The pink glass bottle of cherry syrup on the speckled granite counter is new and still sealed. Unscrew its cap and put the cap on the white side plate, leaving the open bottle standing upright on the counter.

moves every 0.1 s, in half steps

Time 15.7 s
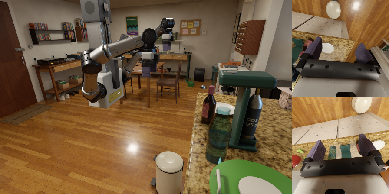C522 R503551449500600500534500594094e427534455 L538531557500600500534500594094e494525612

hold
B501500496
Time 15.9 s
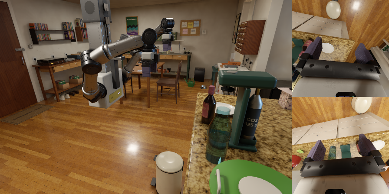C522 R503551449500600500534500594094e427534455 L538531557500600500534500594094e494525612

B505500486
B509500471
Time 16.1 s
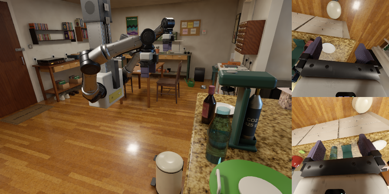C522 R501551447500600500537500593094e426534454 L539531553500600500536500593094e495525610

B513500457
B517501446
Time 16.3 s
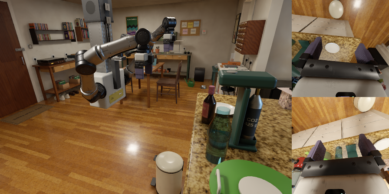C522 R494551439500600500543500590094e421534453 L540531542500600500543500590094e500525604

B520502438
B521503432
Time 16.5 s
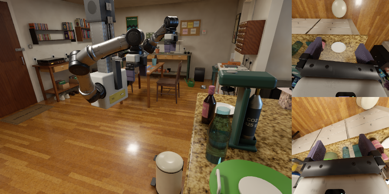C522 R485551430500600500552500586094e414534451 L541531529500600500552500586094e506525594

B521504428
B521504427
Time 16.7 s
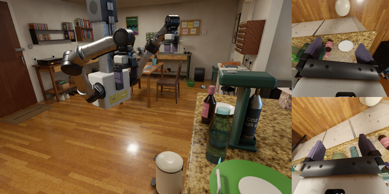C522 R474551422500600500561500579094e405534451 L540531513500600500561500579094e513525583

B520505430
B517507436
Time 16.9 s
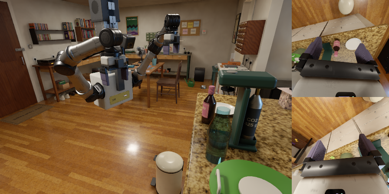C522 R462550416500600500569500572094e397534451 L538531500500600500569500572094e518525571

B514506445
B511505456
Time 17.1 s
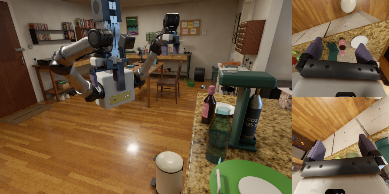C522 R453551413500600500575500567094e390534453 L535531490500600500574500567094e521525562

B507504468
B503501482
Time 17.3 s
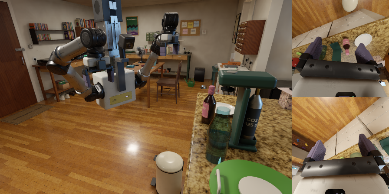C522 R448551411500600500577500563094e386534455 L533531485500600500577500563094e523525556

hold
hold
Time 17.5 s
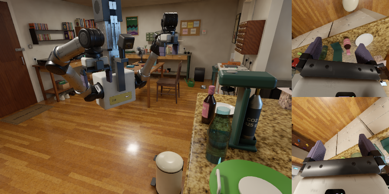C522 R447551411500600500578500563094e385534455 L532531485500600500578500563094e523525555

hold
hold
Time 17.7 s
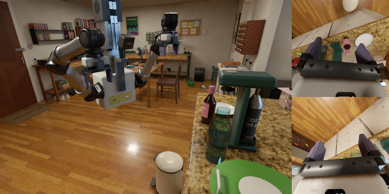C522 R447551411500600500578500563094e385534455 L533531485500600500577500563094e523525555

hold
hold
hold
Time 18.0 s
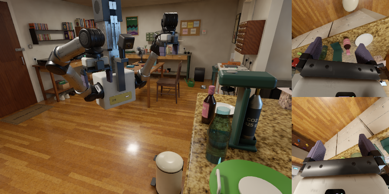C522 R447551411500600500578500563094e385534455 L532531485500600500577500563094e523525555

R500494500e500494500 L500494500e500494500
R500482500e500482500 L500482500e500482500
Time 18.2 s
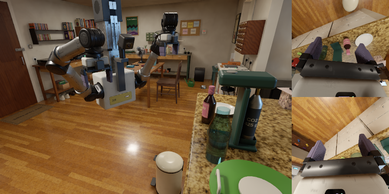C522 R447550411500600500578500563094e385534455 L533531485500600500577500563094e523525555

R500468500e500468500 L500468500e500468500
R500458500e501460501 L500458500e499460499
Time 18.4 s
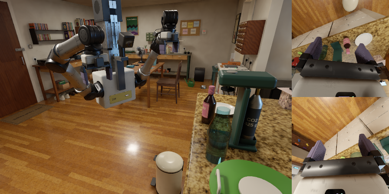C522 R447547411500600500578500563094e385531455 L533527485500600500577500563094e523522555

R500448500e504456502 L500448500e491458492
R500448500e506458500 L500450500e488456492
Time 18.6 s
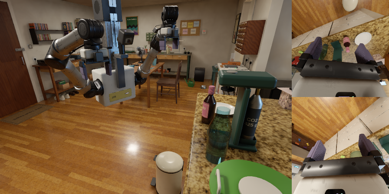C522 R447541412500600500578500563094e386526456 L532521485500600500578500563094e522517554

R500456500e503460500 L500456500e493458498
R500464500e499462499 L500464500e504462502
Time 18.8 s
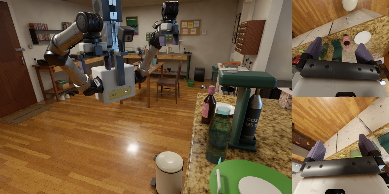C522 R447536411500600500578500563094e386521456 L532516485500600500577500563094e521512554

R500464500e499460499 L500462500e504462502
R500462500e500460500 L501460499e501460499
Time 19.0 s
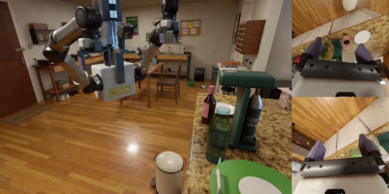C522 R447532411500600500578500563094e386517455 L532512485500600500577500563094e521508554

R500460500e500458500 L501460499e503460500
R500458500e500458500 L500460500e503458500
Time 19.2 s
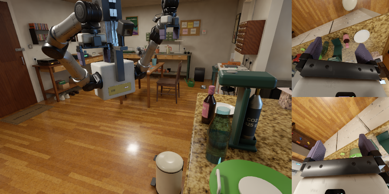C522 R447527411500600500578500563094e386512456 L533508485500600500577500563094e521504554

R500458500e500458500 L500460500e501458501
R500460500e500458500 L500460500e501458501
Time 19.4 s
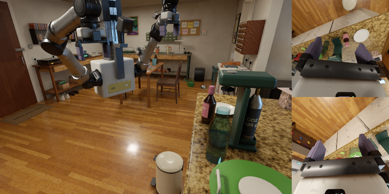C522 R447523411500600500578500563094e386508456 L532503485500600500577500563094e521499554

R500460500e500460500 L500460500e501460501
R500464500e499462499 L500464500e505460503
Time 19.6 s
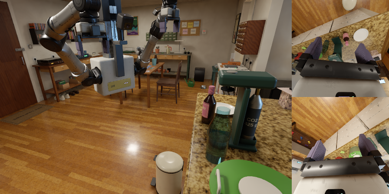C522 R447518412500600500578500563094e386503456 L532499485500600500577500563094e522495554

R499476499e495466497 L500474500e509464508
R499490499 Le507480507
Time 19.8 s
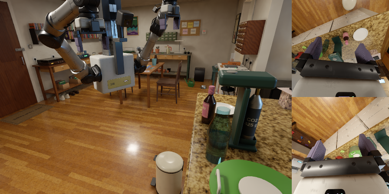C522 R447515411500600500578500563094e385499455 L533496485500600500577500563094e523491555

R500498500
hold
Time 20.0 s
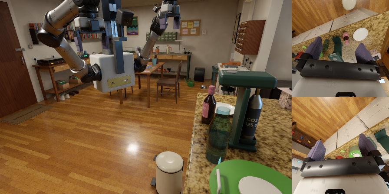C522 R447515411500600500578500563094e385499455 L533496485500600500577500563094e523490555

hold
hold
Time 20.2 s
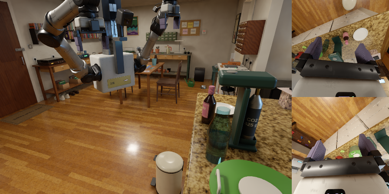C522 R447515411500600500578500563094e385499455 L533496485500600500577500563094e523490555

R515510505504510496500e502508490 L506506500
R533522513509526492500e505518482 L511514501500502500500
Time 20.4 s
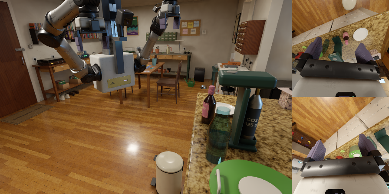C522 R448516412501600501579498561094e385499454 L533496485500600500577500563094e523490556

R562542525518548487500e512520481 L523526501
R586558533527566482500 L530536500500502500500
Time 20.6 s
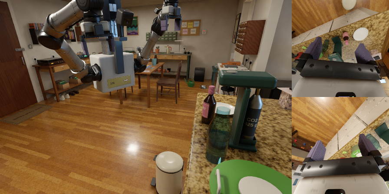C522 R452519413505600504585494552094e386502452 L534498485500600500578500563094e525491557

R601566538535578479500e521530473 L535542501500504500500
R607568541542584481500e522540464 L537544499500504500500
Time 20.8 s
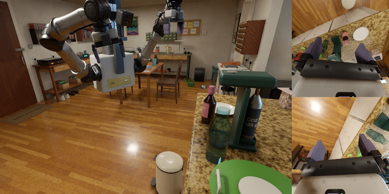C522 R463526417514598513595483525094e389505450 L538502485500600500579500562094e529492559

R605566543547586487500e524540467 L535544501500504500500
R602562542553586490500e527532476 L537546502500504500500
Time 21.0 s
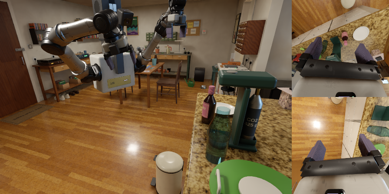C522 R477535423528593525595476482094e392509446 L543508485500600500580500560094e532493560

R600560542557584495500e528524483 L537546502500504500500
R597558542560582498500e531520486 L535546501500504500500
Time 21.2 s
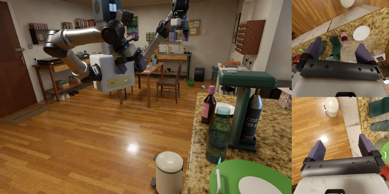C522 R488541428539586533584482448094e395512444 L547514485500600500581500559094e536495561

R594554539562580501500e533518489 L534546499
R591554536566578502500e532528485 L533548500500504500500
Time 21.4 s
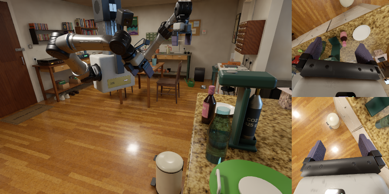C522 R498548432549578539564497423094e399513443 L551519485500600500581500558094e539497562

R591550536569574505500e534536481 L535546501
R589550536570572507500 L535546501500504500500
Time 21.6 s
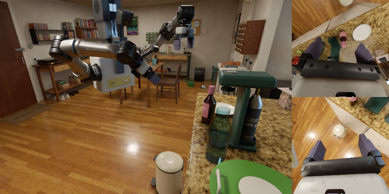C522 R508553436559569542540521411094e403517441 L554524485500600500582500557094e541499563

R587548535572570508500 L533546500500504500500
R583550533576568510500 L533548500500504500500e535532506
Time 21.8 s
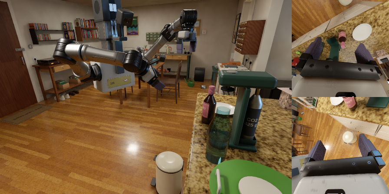C522 R518558440568559543515546412094e407520440 L558529485500600500583500556094e544501564

R582548531577566508500 L533548500500504500500e535534506
R581548530577564508500 L533548500500504500500
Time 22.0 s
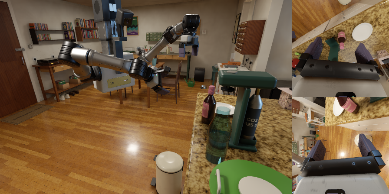C522 R527564444577550541493570429094e413523439 L562535485500600500584500554094e548505564

R579548531580560509500 L533548500500504500500
R576548531582558507500 L533548500500504500500
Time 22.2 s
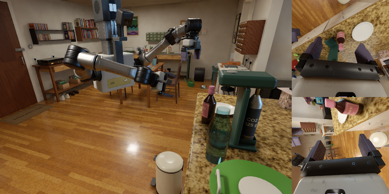C522 R535569447584541536477587456094e418528439 L565540485500600500585500553094e551508564

R574548528583558506500 L531548502
R571548528586556503500 L531548502499504499500e528536504
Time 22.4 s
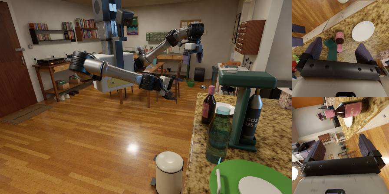C522 R543574451590533529468594491094e423535438 L569545486500600500585500552094e553510565

R568548528586554500500 L531548502
R566550529585552499500 L530546500500504500500
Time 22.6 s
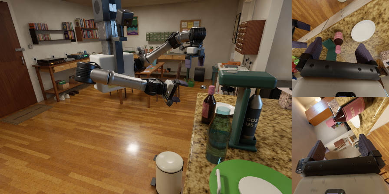C522 R551579454595526520469591528094e428548436 L572551486500600500586500551094e556515565

R561548529584550495500 L524538500
R557548527584550492500e548704532 L518532500500502500500
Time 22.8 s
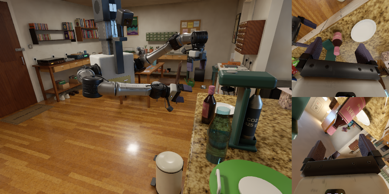C522 R558584457598520509478577560094e433567436 L575555486500600500587500550094e558517565

R552548526586550488500e552702564 L514522501
R551546524584550483500e559688595 L508514500
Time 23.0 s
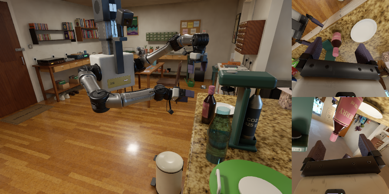C522 R564589460599515497494554584094e439588443 L577558486500600500587500549094e559518565

R543546521577548482500e556662614
R533542519566542481500 L500502500
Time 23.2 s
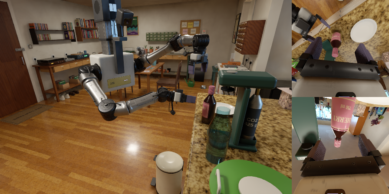C522 R567593462598513487508533594094e445605454 L577558486500600500587500549094e559519565

R520530514546532486500
R511518509529520490500
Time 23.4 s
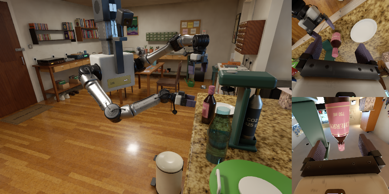C522 R571597465596511474525507597094e449615465 L577559486500600500587500549094e559519565

R505508503514510495500
hold
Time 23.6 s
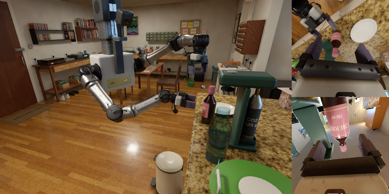C522 R571598465595511471529500596094e450618469 L577558486500600500587500549094e559519565

hold
R500500500
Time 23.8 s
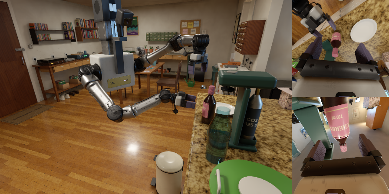C522 R572599465595511471530500596094e450618469 L577558486500600500587500549094e559519565

hold
hold
R519502494
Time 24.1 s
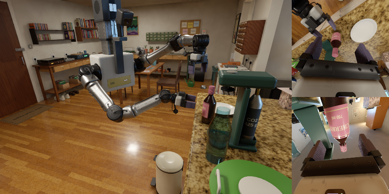C522 R572599465595511471530500596094e450618469 L577558486500600500587500549094e559519565

R539504487
R561502481
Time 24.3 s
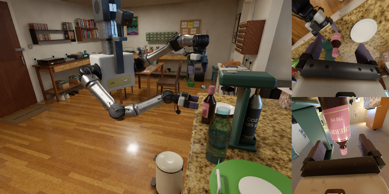C522 R577599463595511471529500596094e453616470 L577558486500600500587500549094e559519565

R574506474
R574506474
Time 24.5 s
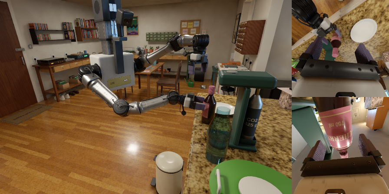C522 R586600460595511471529500596094e460611474 L577558486500600500587500549094e559519565

R564506478
R545506484500502500500
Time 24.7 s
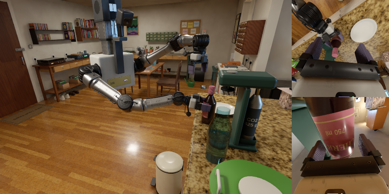C522 R592600458595511471530500596094e466604478 L577558486500600500587500549094e559519565

R527504492
hold
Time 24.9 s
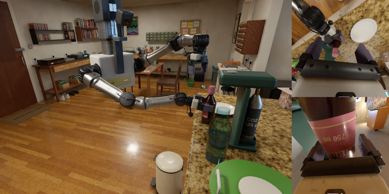C522 R595601458595510470530500595094e469601481 L577558486500600500587500549094e559519565

hold
hold
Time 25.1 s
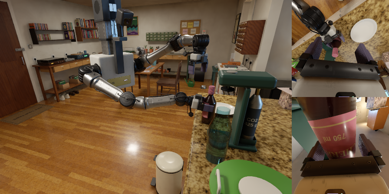C522 R594601457595511470530500595094e470601481 L577558486500600500587500549094e559519565

hold
R501500499500500500460
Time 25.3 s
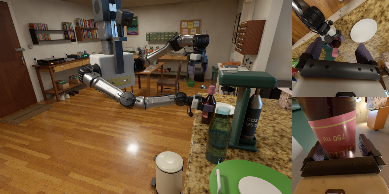C522 R595601458595511470530500595094e470601481 L577558486500600500587500549094e559519565

R501500499500500500460
R500500500500500500460
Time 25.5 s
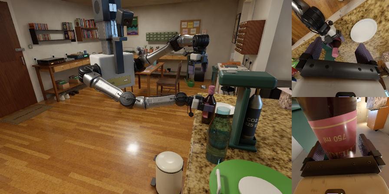C522 R595601457595511470530500595092e470600481 L577558486500600500587500549094e559519565

hold
R500500500500500500460
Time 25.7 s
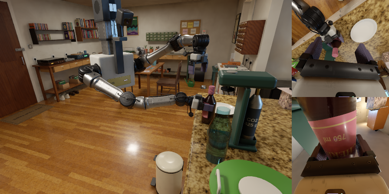C522 R595601457595511470530500595074e470601481 L577558486500600500587500549094e559519565

R500500500500500500460
R500500500500500500460
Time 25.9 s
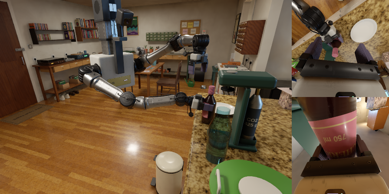C522 R595601457595511470530500595071e470601481 L577558486500600500587500549094e559519565

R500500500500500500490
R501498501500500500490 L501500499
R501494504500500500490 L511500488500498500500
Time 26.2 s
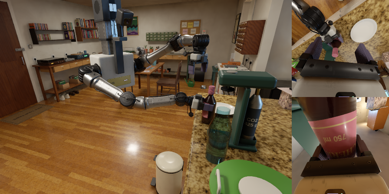C522 R595601457595511470530500595071e470600481 L577558486500600500587500549094e559519565

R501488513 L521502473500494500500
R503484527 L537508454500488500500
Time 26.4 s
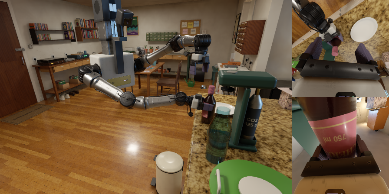C522 R595601458595511470531500595071e470601481 L579559484500600500586500550094e558520561

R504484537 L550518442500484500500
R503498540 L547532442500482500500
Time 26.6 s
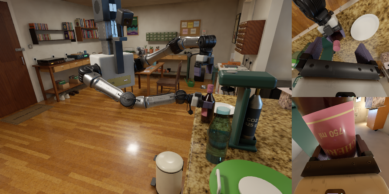C522 R595598462595510470530500595074e470602483 L585560477500600500583500556094e556524552

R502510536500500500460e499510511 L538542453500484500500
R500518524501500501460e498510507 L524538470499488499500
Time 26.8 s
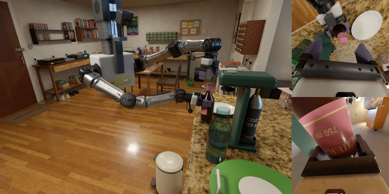C522 R595599466595510470530501595078e470603484 L589564471499600500579501561094e553530544

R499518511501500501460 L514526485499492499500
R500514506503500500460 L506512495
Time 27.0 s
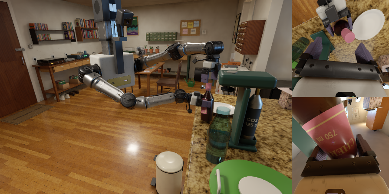C522 R595600468595510470530501595081e470604485 L591567469500600500577501564094e553533541

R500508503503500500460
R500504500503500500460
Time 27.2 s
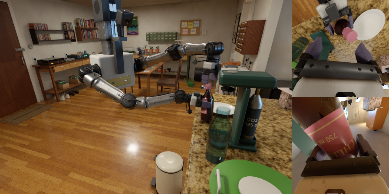C522 R595601468595510470530501595083e470604485 L591568469500600500577501564094e553533541

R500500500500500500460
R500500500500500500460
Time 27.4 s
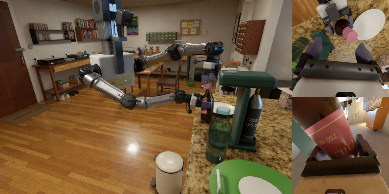C522 R595601468595510470530501595081e470604485 L591568469500600499577500564094e553533541

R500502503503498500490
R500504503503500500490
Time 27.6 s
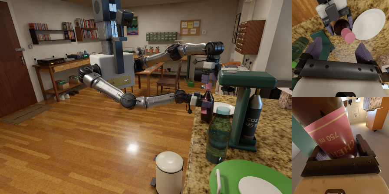C522 R595600467595510470530502595080e470604485 L591568469500600499577500564094e553533541

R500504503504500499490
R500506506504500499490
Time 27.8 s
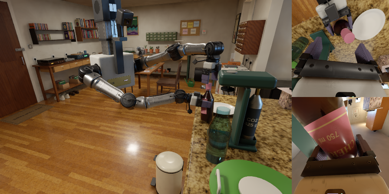C522 R595600467595510470530502595079e470604485 L591568469500600499577500564094e553533541

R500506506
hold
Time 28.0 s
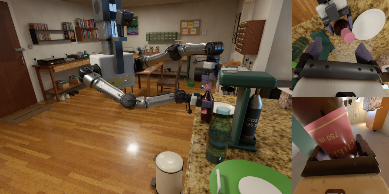C522 R595600467595510470530502595079e470604485 L591568469500600499577500564094e553533541

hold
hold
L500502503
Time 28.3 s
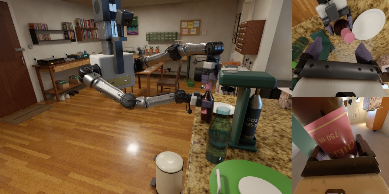C522 R595600467595510470530502595079e470604485 L591568469500600499577500564094e553533541

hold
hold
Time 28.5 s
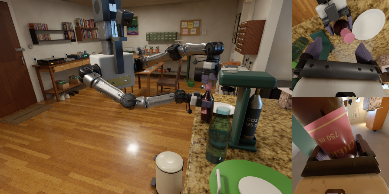C522 R595600467595510470530502595079e470604485 L591568469500600499577500564094e553533541

hold
R501506504504500499510
hold
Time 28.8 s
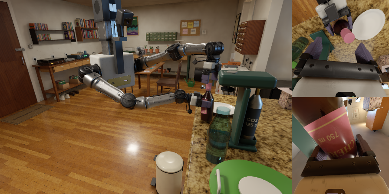C522 R595600467595510470530502595079e470604485 L591568469500600499577500564094e553533541

hold
hold
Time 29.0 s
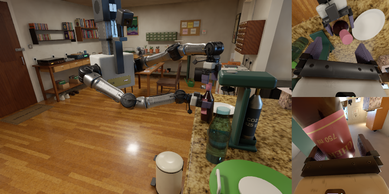C522 R595601468595510470530501595089e470604485 L591568469500600499577500564094e553533541

R499500496
R498500489
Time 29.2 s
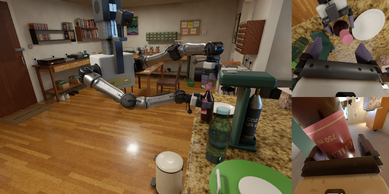C522 R595601468595510470530501595089e470604485 L591568469500600499577500564094e553533541

R498500480
R497498473500498500500
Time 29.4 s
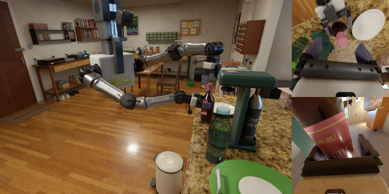C522 R595601466595510470530500595089e470604484 L591568469500600499577500564094e553533541

R497498473
R497500476
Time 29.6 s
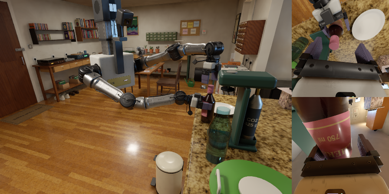C522 R595601462595510471530500596089e469603482 L591568469500600499577500564094e553533541

R499500484
R499500490
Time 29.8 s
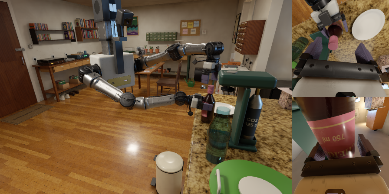C522 R595601461595510471529500596089e469602481 L591568469500600499577500564094e553533541

R500500494
hold
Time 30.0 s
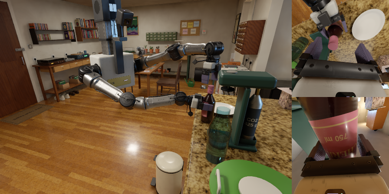C522 R595601460595510471529500596089e469602481 L591568469500600499577500564094e553533541

hold
R500500500500498500500
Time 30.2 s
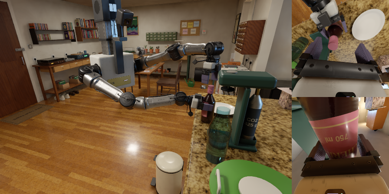C522 R595601460595510471529500596089e469601481 L591568469500600499577500564094e553533541

hold
R499500499500500500500
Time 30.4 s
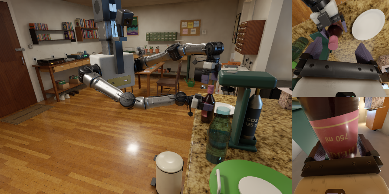C522 R595601460595510471529500596089e469601481 L591568469500600499577500564094e553533541

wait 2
R500500500500500500460
R500500500500500500460
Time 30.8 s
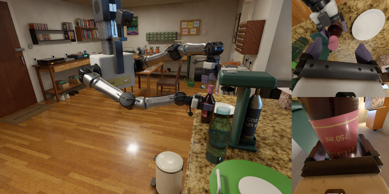C522 R594601460595510471529500596089e469601481 L591568469500600499577500564094e553533541

R500500500500500500460
hold
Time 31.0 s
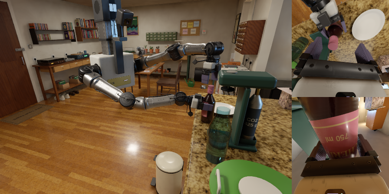C522 R594601460595510471529500596080e469601481 L591568469500600499577500564094e553533541

R500500500500500500460
R499502499500500500460
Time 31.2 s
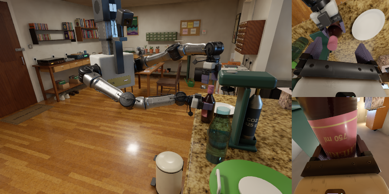C522 R595601460595510471529500596072e469601481 L591568469500600499577500564094e553533541

R499502499500500500490
R500502497500500500490
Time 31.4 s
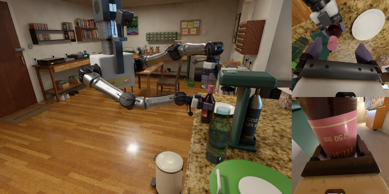C522 R595601460595510472529500596071e469602481 L591568469500600499577500564094e553533541

R500498497500500500490
R499492499
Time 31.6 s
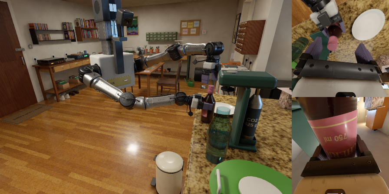C522 R595601460595510472529500596071e469601481 L591568469500600499577500564094e553533541

R501482504
R503470516
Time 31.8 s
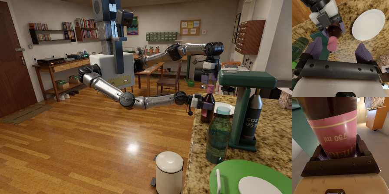C522 R594599460595511471529500596071e469601480 L590568469500600500577501564094e553533541

R506468527500500500500
R504482534
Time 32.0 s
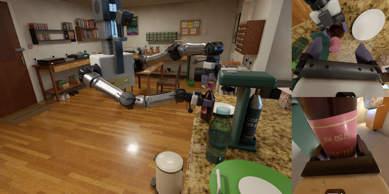C522 R595596464595511471529500596071e470600481 L591568469500600499577500564094e553533541

R502502533
R504518523
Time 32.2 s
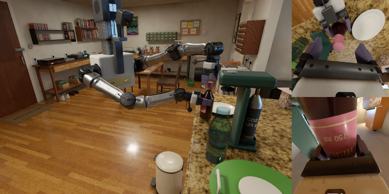C522 R595598467595511471529500596071e470602482 L591568469500600500577500564094e553533541

R502520511
R501514504
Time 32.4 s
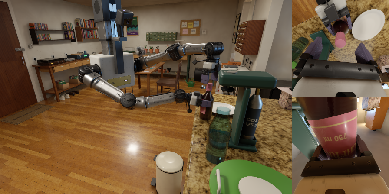C522 R595600468595511471529500596071e470603484 L591568469500600500577500564094e553533541

R500508500
hold
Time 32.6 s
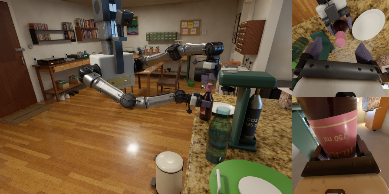C522 R595601468595511471529500596071e470604485 L591568469500600499577500564094e553533541

R501500499
hold
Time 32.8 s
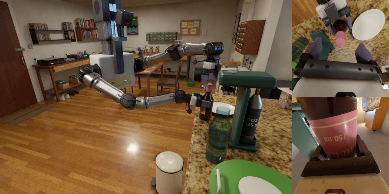C522 R595601468595511471529500596071e470604484 L591568469500600499577500564094e553533541

hold
L503514500500500500460
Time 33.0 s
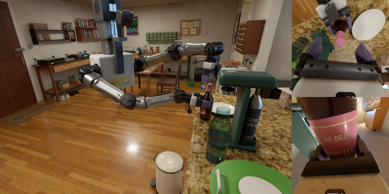C522 R595601468595511471529500596071e470604484 L591568469500600499577500564094e553533541

L503530500500500500460
L503544500500500500460
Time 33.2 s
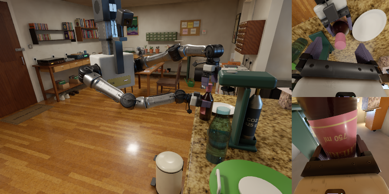C522 R595601468595511471529500596071e470604484 L591573469500600500577500564092e554534542

L503546500
L501536499500500500460
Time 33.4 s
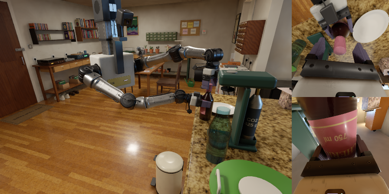C522 R595601468595511471529500596071e470604484 L591578469500600500577500564074e555536543

L499522499500500500460
L500510500500500500460
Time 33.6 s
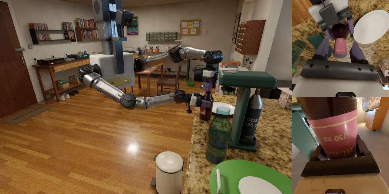C522 R595601468595511471529500596071e470604484 L591579469500600500577500564061e556537543

L501504501500500500460
L500500500500500500460
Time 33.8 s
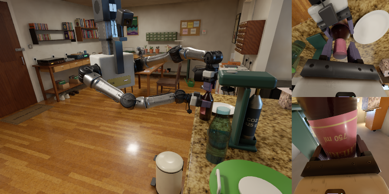C522 R595601468595511471529500596071e470604484 L591580469500600500577500564038e556537543

L500498500500496500460
L501498499500478500466
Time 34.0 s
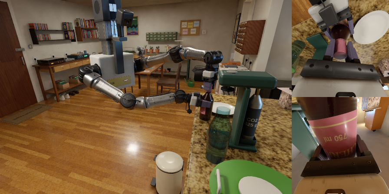C522 R595601468595511472528500596071e470604484 L591580469500600500575500566031e556537543

L501498499500452500500
L500498500500422500500
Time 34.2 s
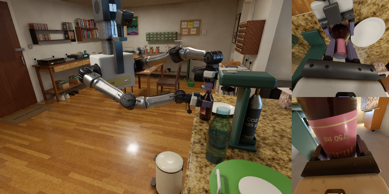C522 R595601468596511473527500596071e470603484 L591580469500600500560500580030e556537543

L500498500500398500500
L500498500500388500500
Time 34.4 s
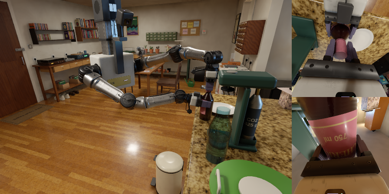C522 R595601468595511472528500596071e470604484 L591580469500600500523500597030e556536543

L501498499500388500500
L500498500500390500500
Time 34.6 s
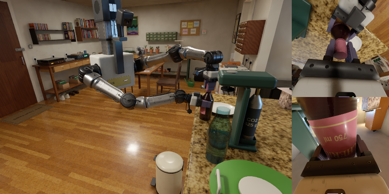C522 R595601468595511471529500596071e470604484 L591580469500600500492500600030e555536542

L500498500499390499500
L500498500499390499500
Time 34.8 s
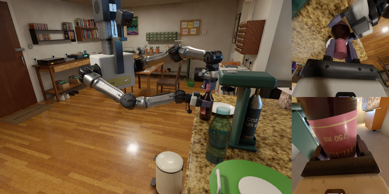C522 R595601468595511471529501596071e470604484 L591580469500600501443500582030e555535542

L501498499499390499500
L501498499499390499500e505506503
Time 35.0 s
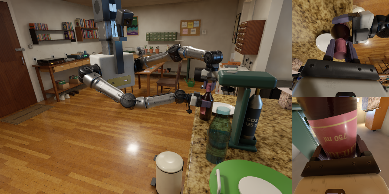C522 R595601468595511471529500596071e470604484 L591580469500600501415500552030e554535542

L503498500497390500500
L503498500497390500500
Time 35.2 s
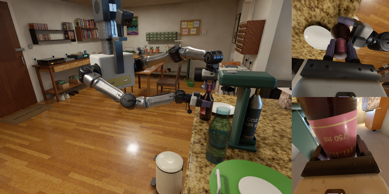C522 R595601468595511471529501596071e470604485 L591580469500600501401499513030e555536542

L501498499499390499500
L500498500499390499500e505502503
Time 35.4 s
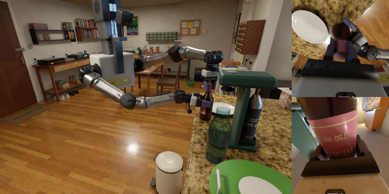C522 R595601468595510471529501596071e470604485 L591579469500600501404500472030e555536542

L501498499499390499500
L503496500499390499500
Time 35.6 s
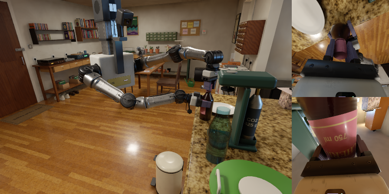C522 R595601468595511471529501596071e470604485 L591579469499600501423500436030e555536542

L501498499500390497500
L501496499500390497500e500500506
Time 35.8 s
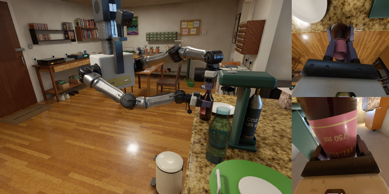C522 R595601468595510471529500596071e470604485 L591579469499600501456500410030e555536542

L501496499500390497500
L501496501499390499500
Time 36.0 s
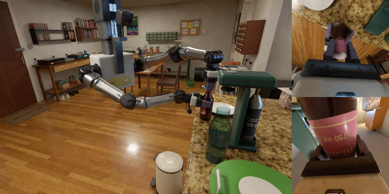C522 R595601468595510471529500596071e470604485 L591579469499600500496500400030e555536542

L501496501500390497500
L503496500500390497500
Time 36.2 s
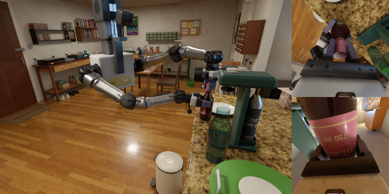C522 R595601468595510471529501596071e470604485 L591579469499600500537500407030e555535542

L501496499501390499500
L501496499501390499500e501504501
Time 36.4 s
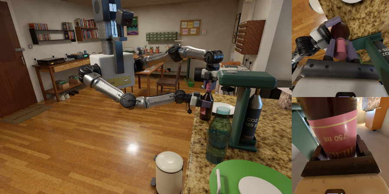C522 R595601468595511471529500596071e470604485 L591579469499600500571500430030e554535542

L500496500501392499500
L500502503500404500500
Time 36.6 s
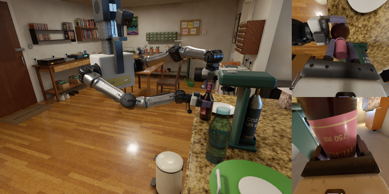C522 R595601468595511471529500596071e470604485 L591579469500600500593500463030e555535542

L500500500500422500500
L500492500500454500500
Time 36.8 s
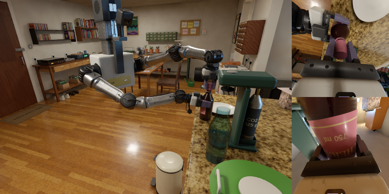C522 R595601468595511471529500596071e470604485 L591578469500600500599500488030e555535542

L500486500
L500490500
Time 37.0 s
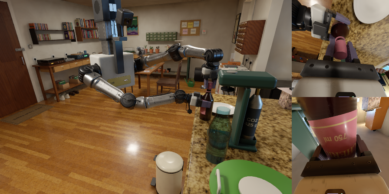C522 R595601468595511471529500596071e470604485 L591577469500600500600500490030e554534542

L500496500500500500500
L500500500
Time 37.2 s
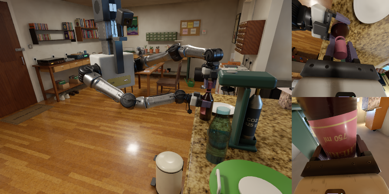C522 R595601468595511471529500596071e470604485 L591577469500600500600500491030e554534542

hold
L500498500
L500488500
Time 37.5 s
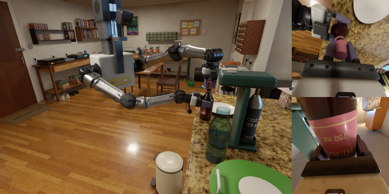C522 R595601468595510471529500596071e470604485 L591577469500600500600500491030e554534542

L500476500
L500464500
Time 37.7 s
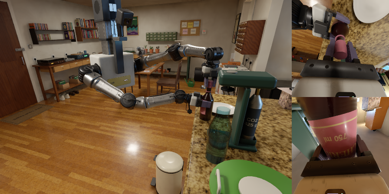C522 R595601468595510471529500596071e470604485 L591574469500600499600500491030e554533542

L500458500
L507460505
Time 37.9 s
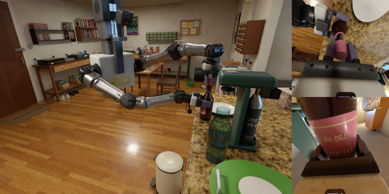C522 R595601468595511471529500596071e470604485 L591569469500600500600500491030e552532541

L515470514
L538484536
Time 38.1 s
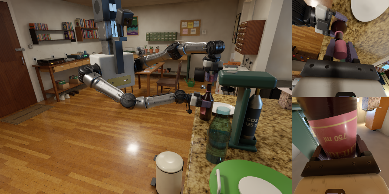C522 R595601468595511471529500596071e470604485 L593566471500600500600500490030e552531541

L558500556
L566518565
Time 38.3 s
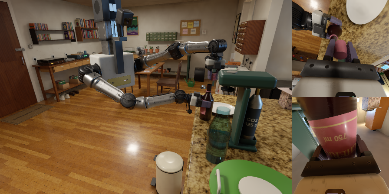C522 R595601468595511471529500596071e470604485 L599566477500600499600500491030e555531545

L565532563
L562546560
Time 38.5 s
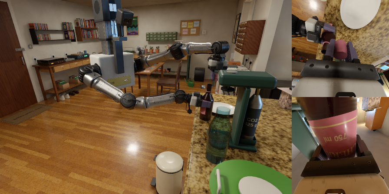C522 R595601468595510471529500596071e470604485 L606569484500600499600500490030e559532550

L558558556
L553570550e533540537
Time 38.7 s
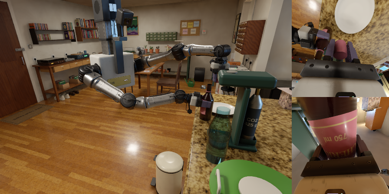C522 R595601468595511471529500596071e470604485 L611573488500600499600500490030e563535554

L544576544e531542531
L536582535e524540527
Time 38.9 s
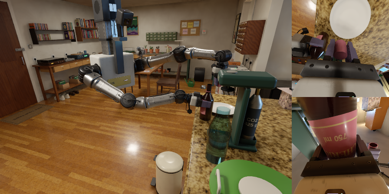C522 R595601468595511471529500596071e470604485 L616581494500600500600500490030e566540558

L531588529e522542521
L523594522
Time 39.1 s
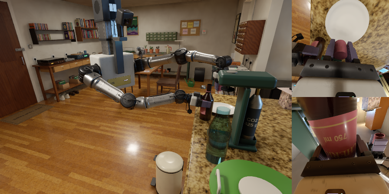C522 R595601468595511471529500596071e470604485 L621593498500600500600500490030e568545560

L518596517
L512594511
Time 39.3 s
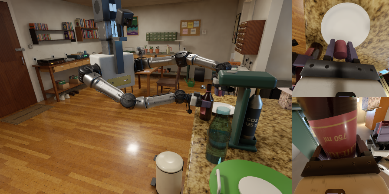C522 R595601468595511471529500596071e470604485 L623604500500600500600500490030e570550561

L507592507
L504580504
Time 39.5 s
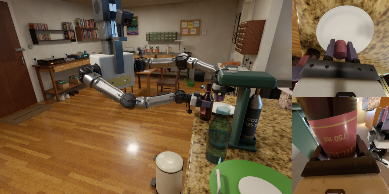C522 R595601468595510471529500596071e470604485 L624614501500600500600500490030e570555561

L501566501
L500544500
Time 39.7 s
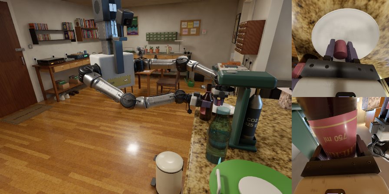C522 R595601468595510471529500596071e470604485 L624620501500600500600500491030e571559561

L500526500
L501516499
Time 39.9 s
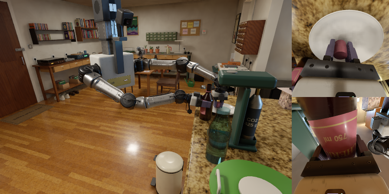C522 R595601468595510471529500596071e470604485 L624625501500600500600500491030e571561561

L501514499
hold
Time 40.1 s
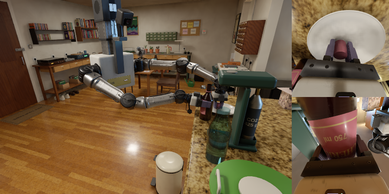C522 R595601468595510471529500596071e470604485 L624626501500600500600500491030e570562560

L500502500
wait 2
R500502500500500500523 L500502500500500500526
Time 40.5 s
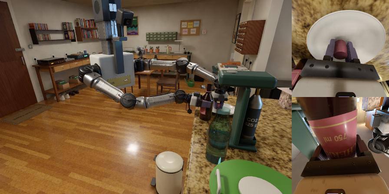C522 R595601468595511471529500596071e470604485 L624626501500600499600500491030e570562560

hold
hold
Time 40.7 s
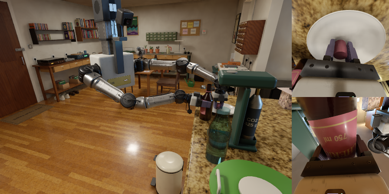C522 R595601468595510471529500596071e470604485 L624626501500600499600500491030e570562560

hold
hold
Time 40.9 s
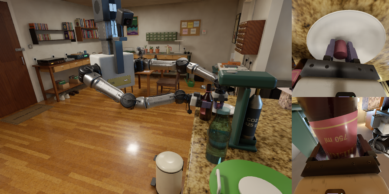C522 R595601468595511471529500596086e470604485 L624626501500600499600500491030e570562560

hold
hold
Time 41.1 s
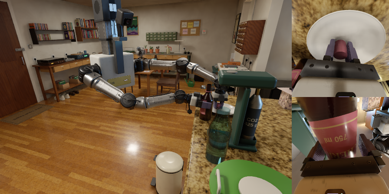C522 R595601468595511471529500596094e470604485 L624626501500600499600500491030e570562560

hold
hold
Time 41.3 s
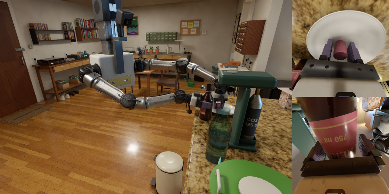C522 R595601468595511471529500596094e470604485 L624627501500600499600500491047e570562560

hold
hold
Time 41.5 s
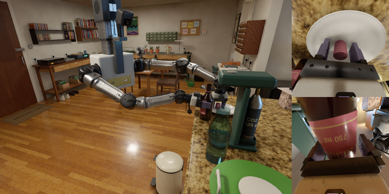C522 R595601468595511471529500596094e470604485 L624627501500600499600500491056e570562560

hold
R493500501 L497494500
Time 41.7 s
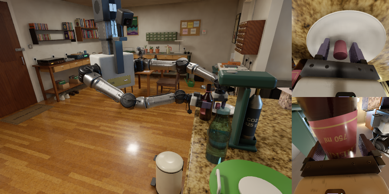C522 R595601468595511471529500596094e470604485 L624626501500600499600500491056e570562560

R478498506 L499480501
R457496512 L497460503
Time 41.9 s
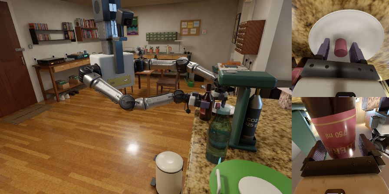C522 R592600469595511471529500596094e468606483 L624623501500600499600500490056e571561561

R432494520e446554460 L494438505
R416492527e434558457 L485422511
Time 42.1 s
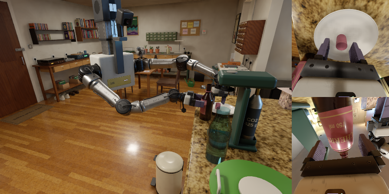C522 R584600471595511471529500596094e462612479 L623616502500600499600500491056e571557563

R409490528e433556464 L476418516
R416490527e440548475 L469422522
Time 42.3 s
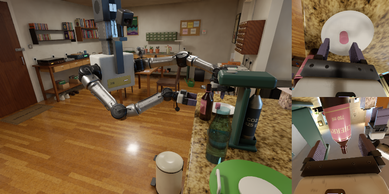C522 R574598474595511471529500596094e455618475 L620607504500600499600500491056e572550568

R429494523e451536482 L462428526
R448496517 L459438529
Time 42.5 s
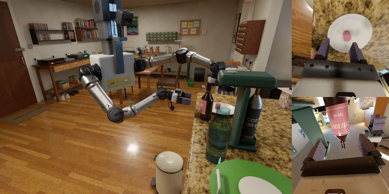C522 R566598477595511471529500596094e449622473 L615599507500600499600500491056e572544574

R468496510 L462454526
R483498505 L469468520
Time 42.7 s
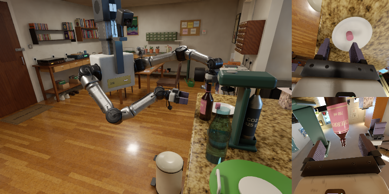C522 R564597478595511471529500596094e447624472 L611595509500600499600500491056e573540580

L479480513501500501500
L490490507
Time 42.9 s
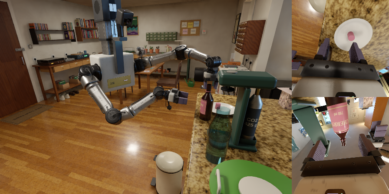C522 R563598478595511471529500596094e446625472 L610593511500600500600500491056e572539583

R501498499
hold
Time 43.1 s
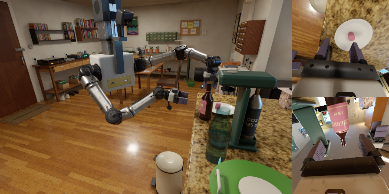C522 R563597478595511471529500596094e446625472 L609593511500600500600500491056e572538583

L500500500
hold
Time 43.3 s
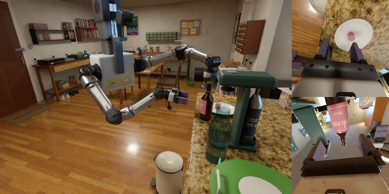C522 R563597478595511471529500596094e446625472 L609593511500600500600500491056e572538583

hold
hold
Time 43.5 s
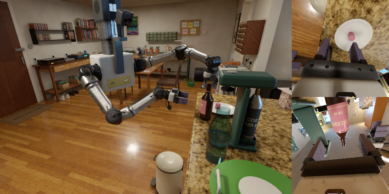C522 R563597478595511471529500596094e446625472 L609593511500600500600500491056e572538583

hold
hold
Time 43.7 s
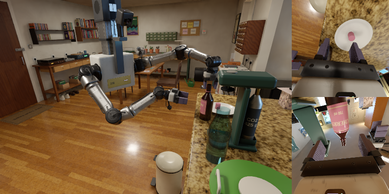C522 R563597478595511471529500596094e446625472 L609593511500600500600500491056e572538583

done
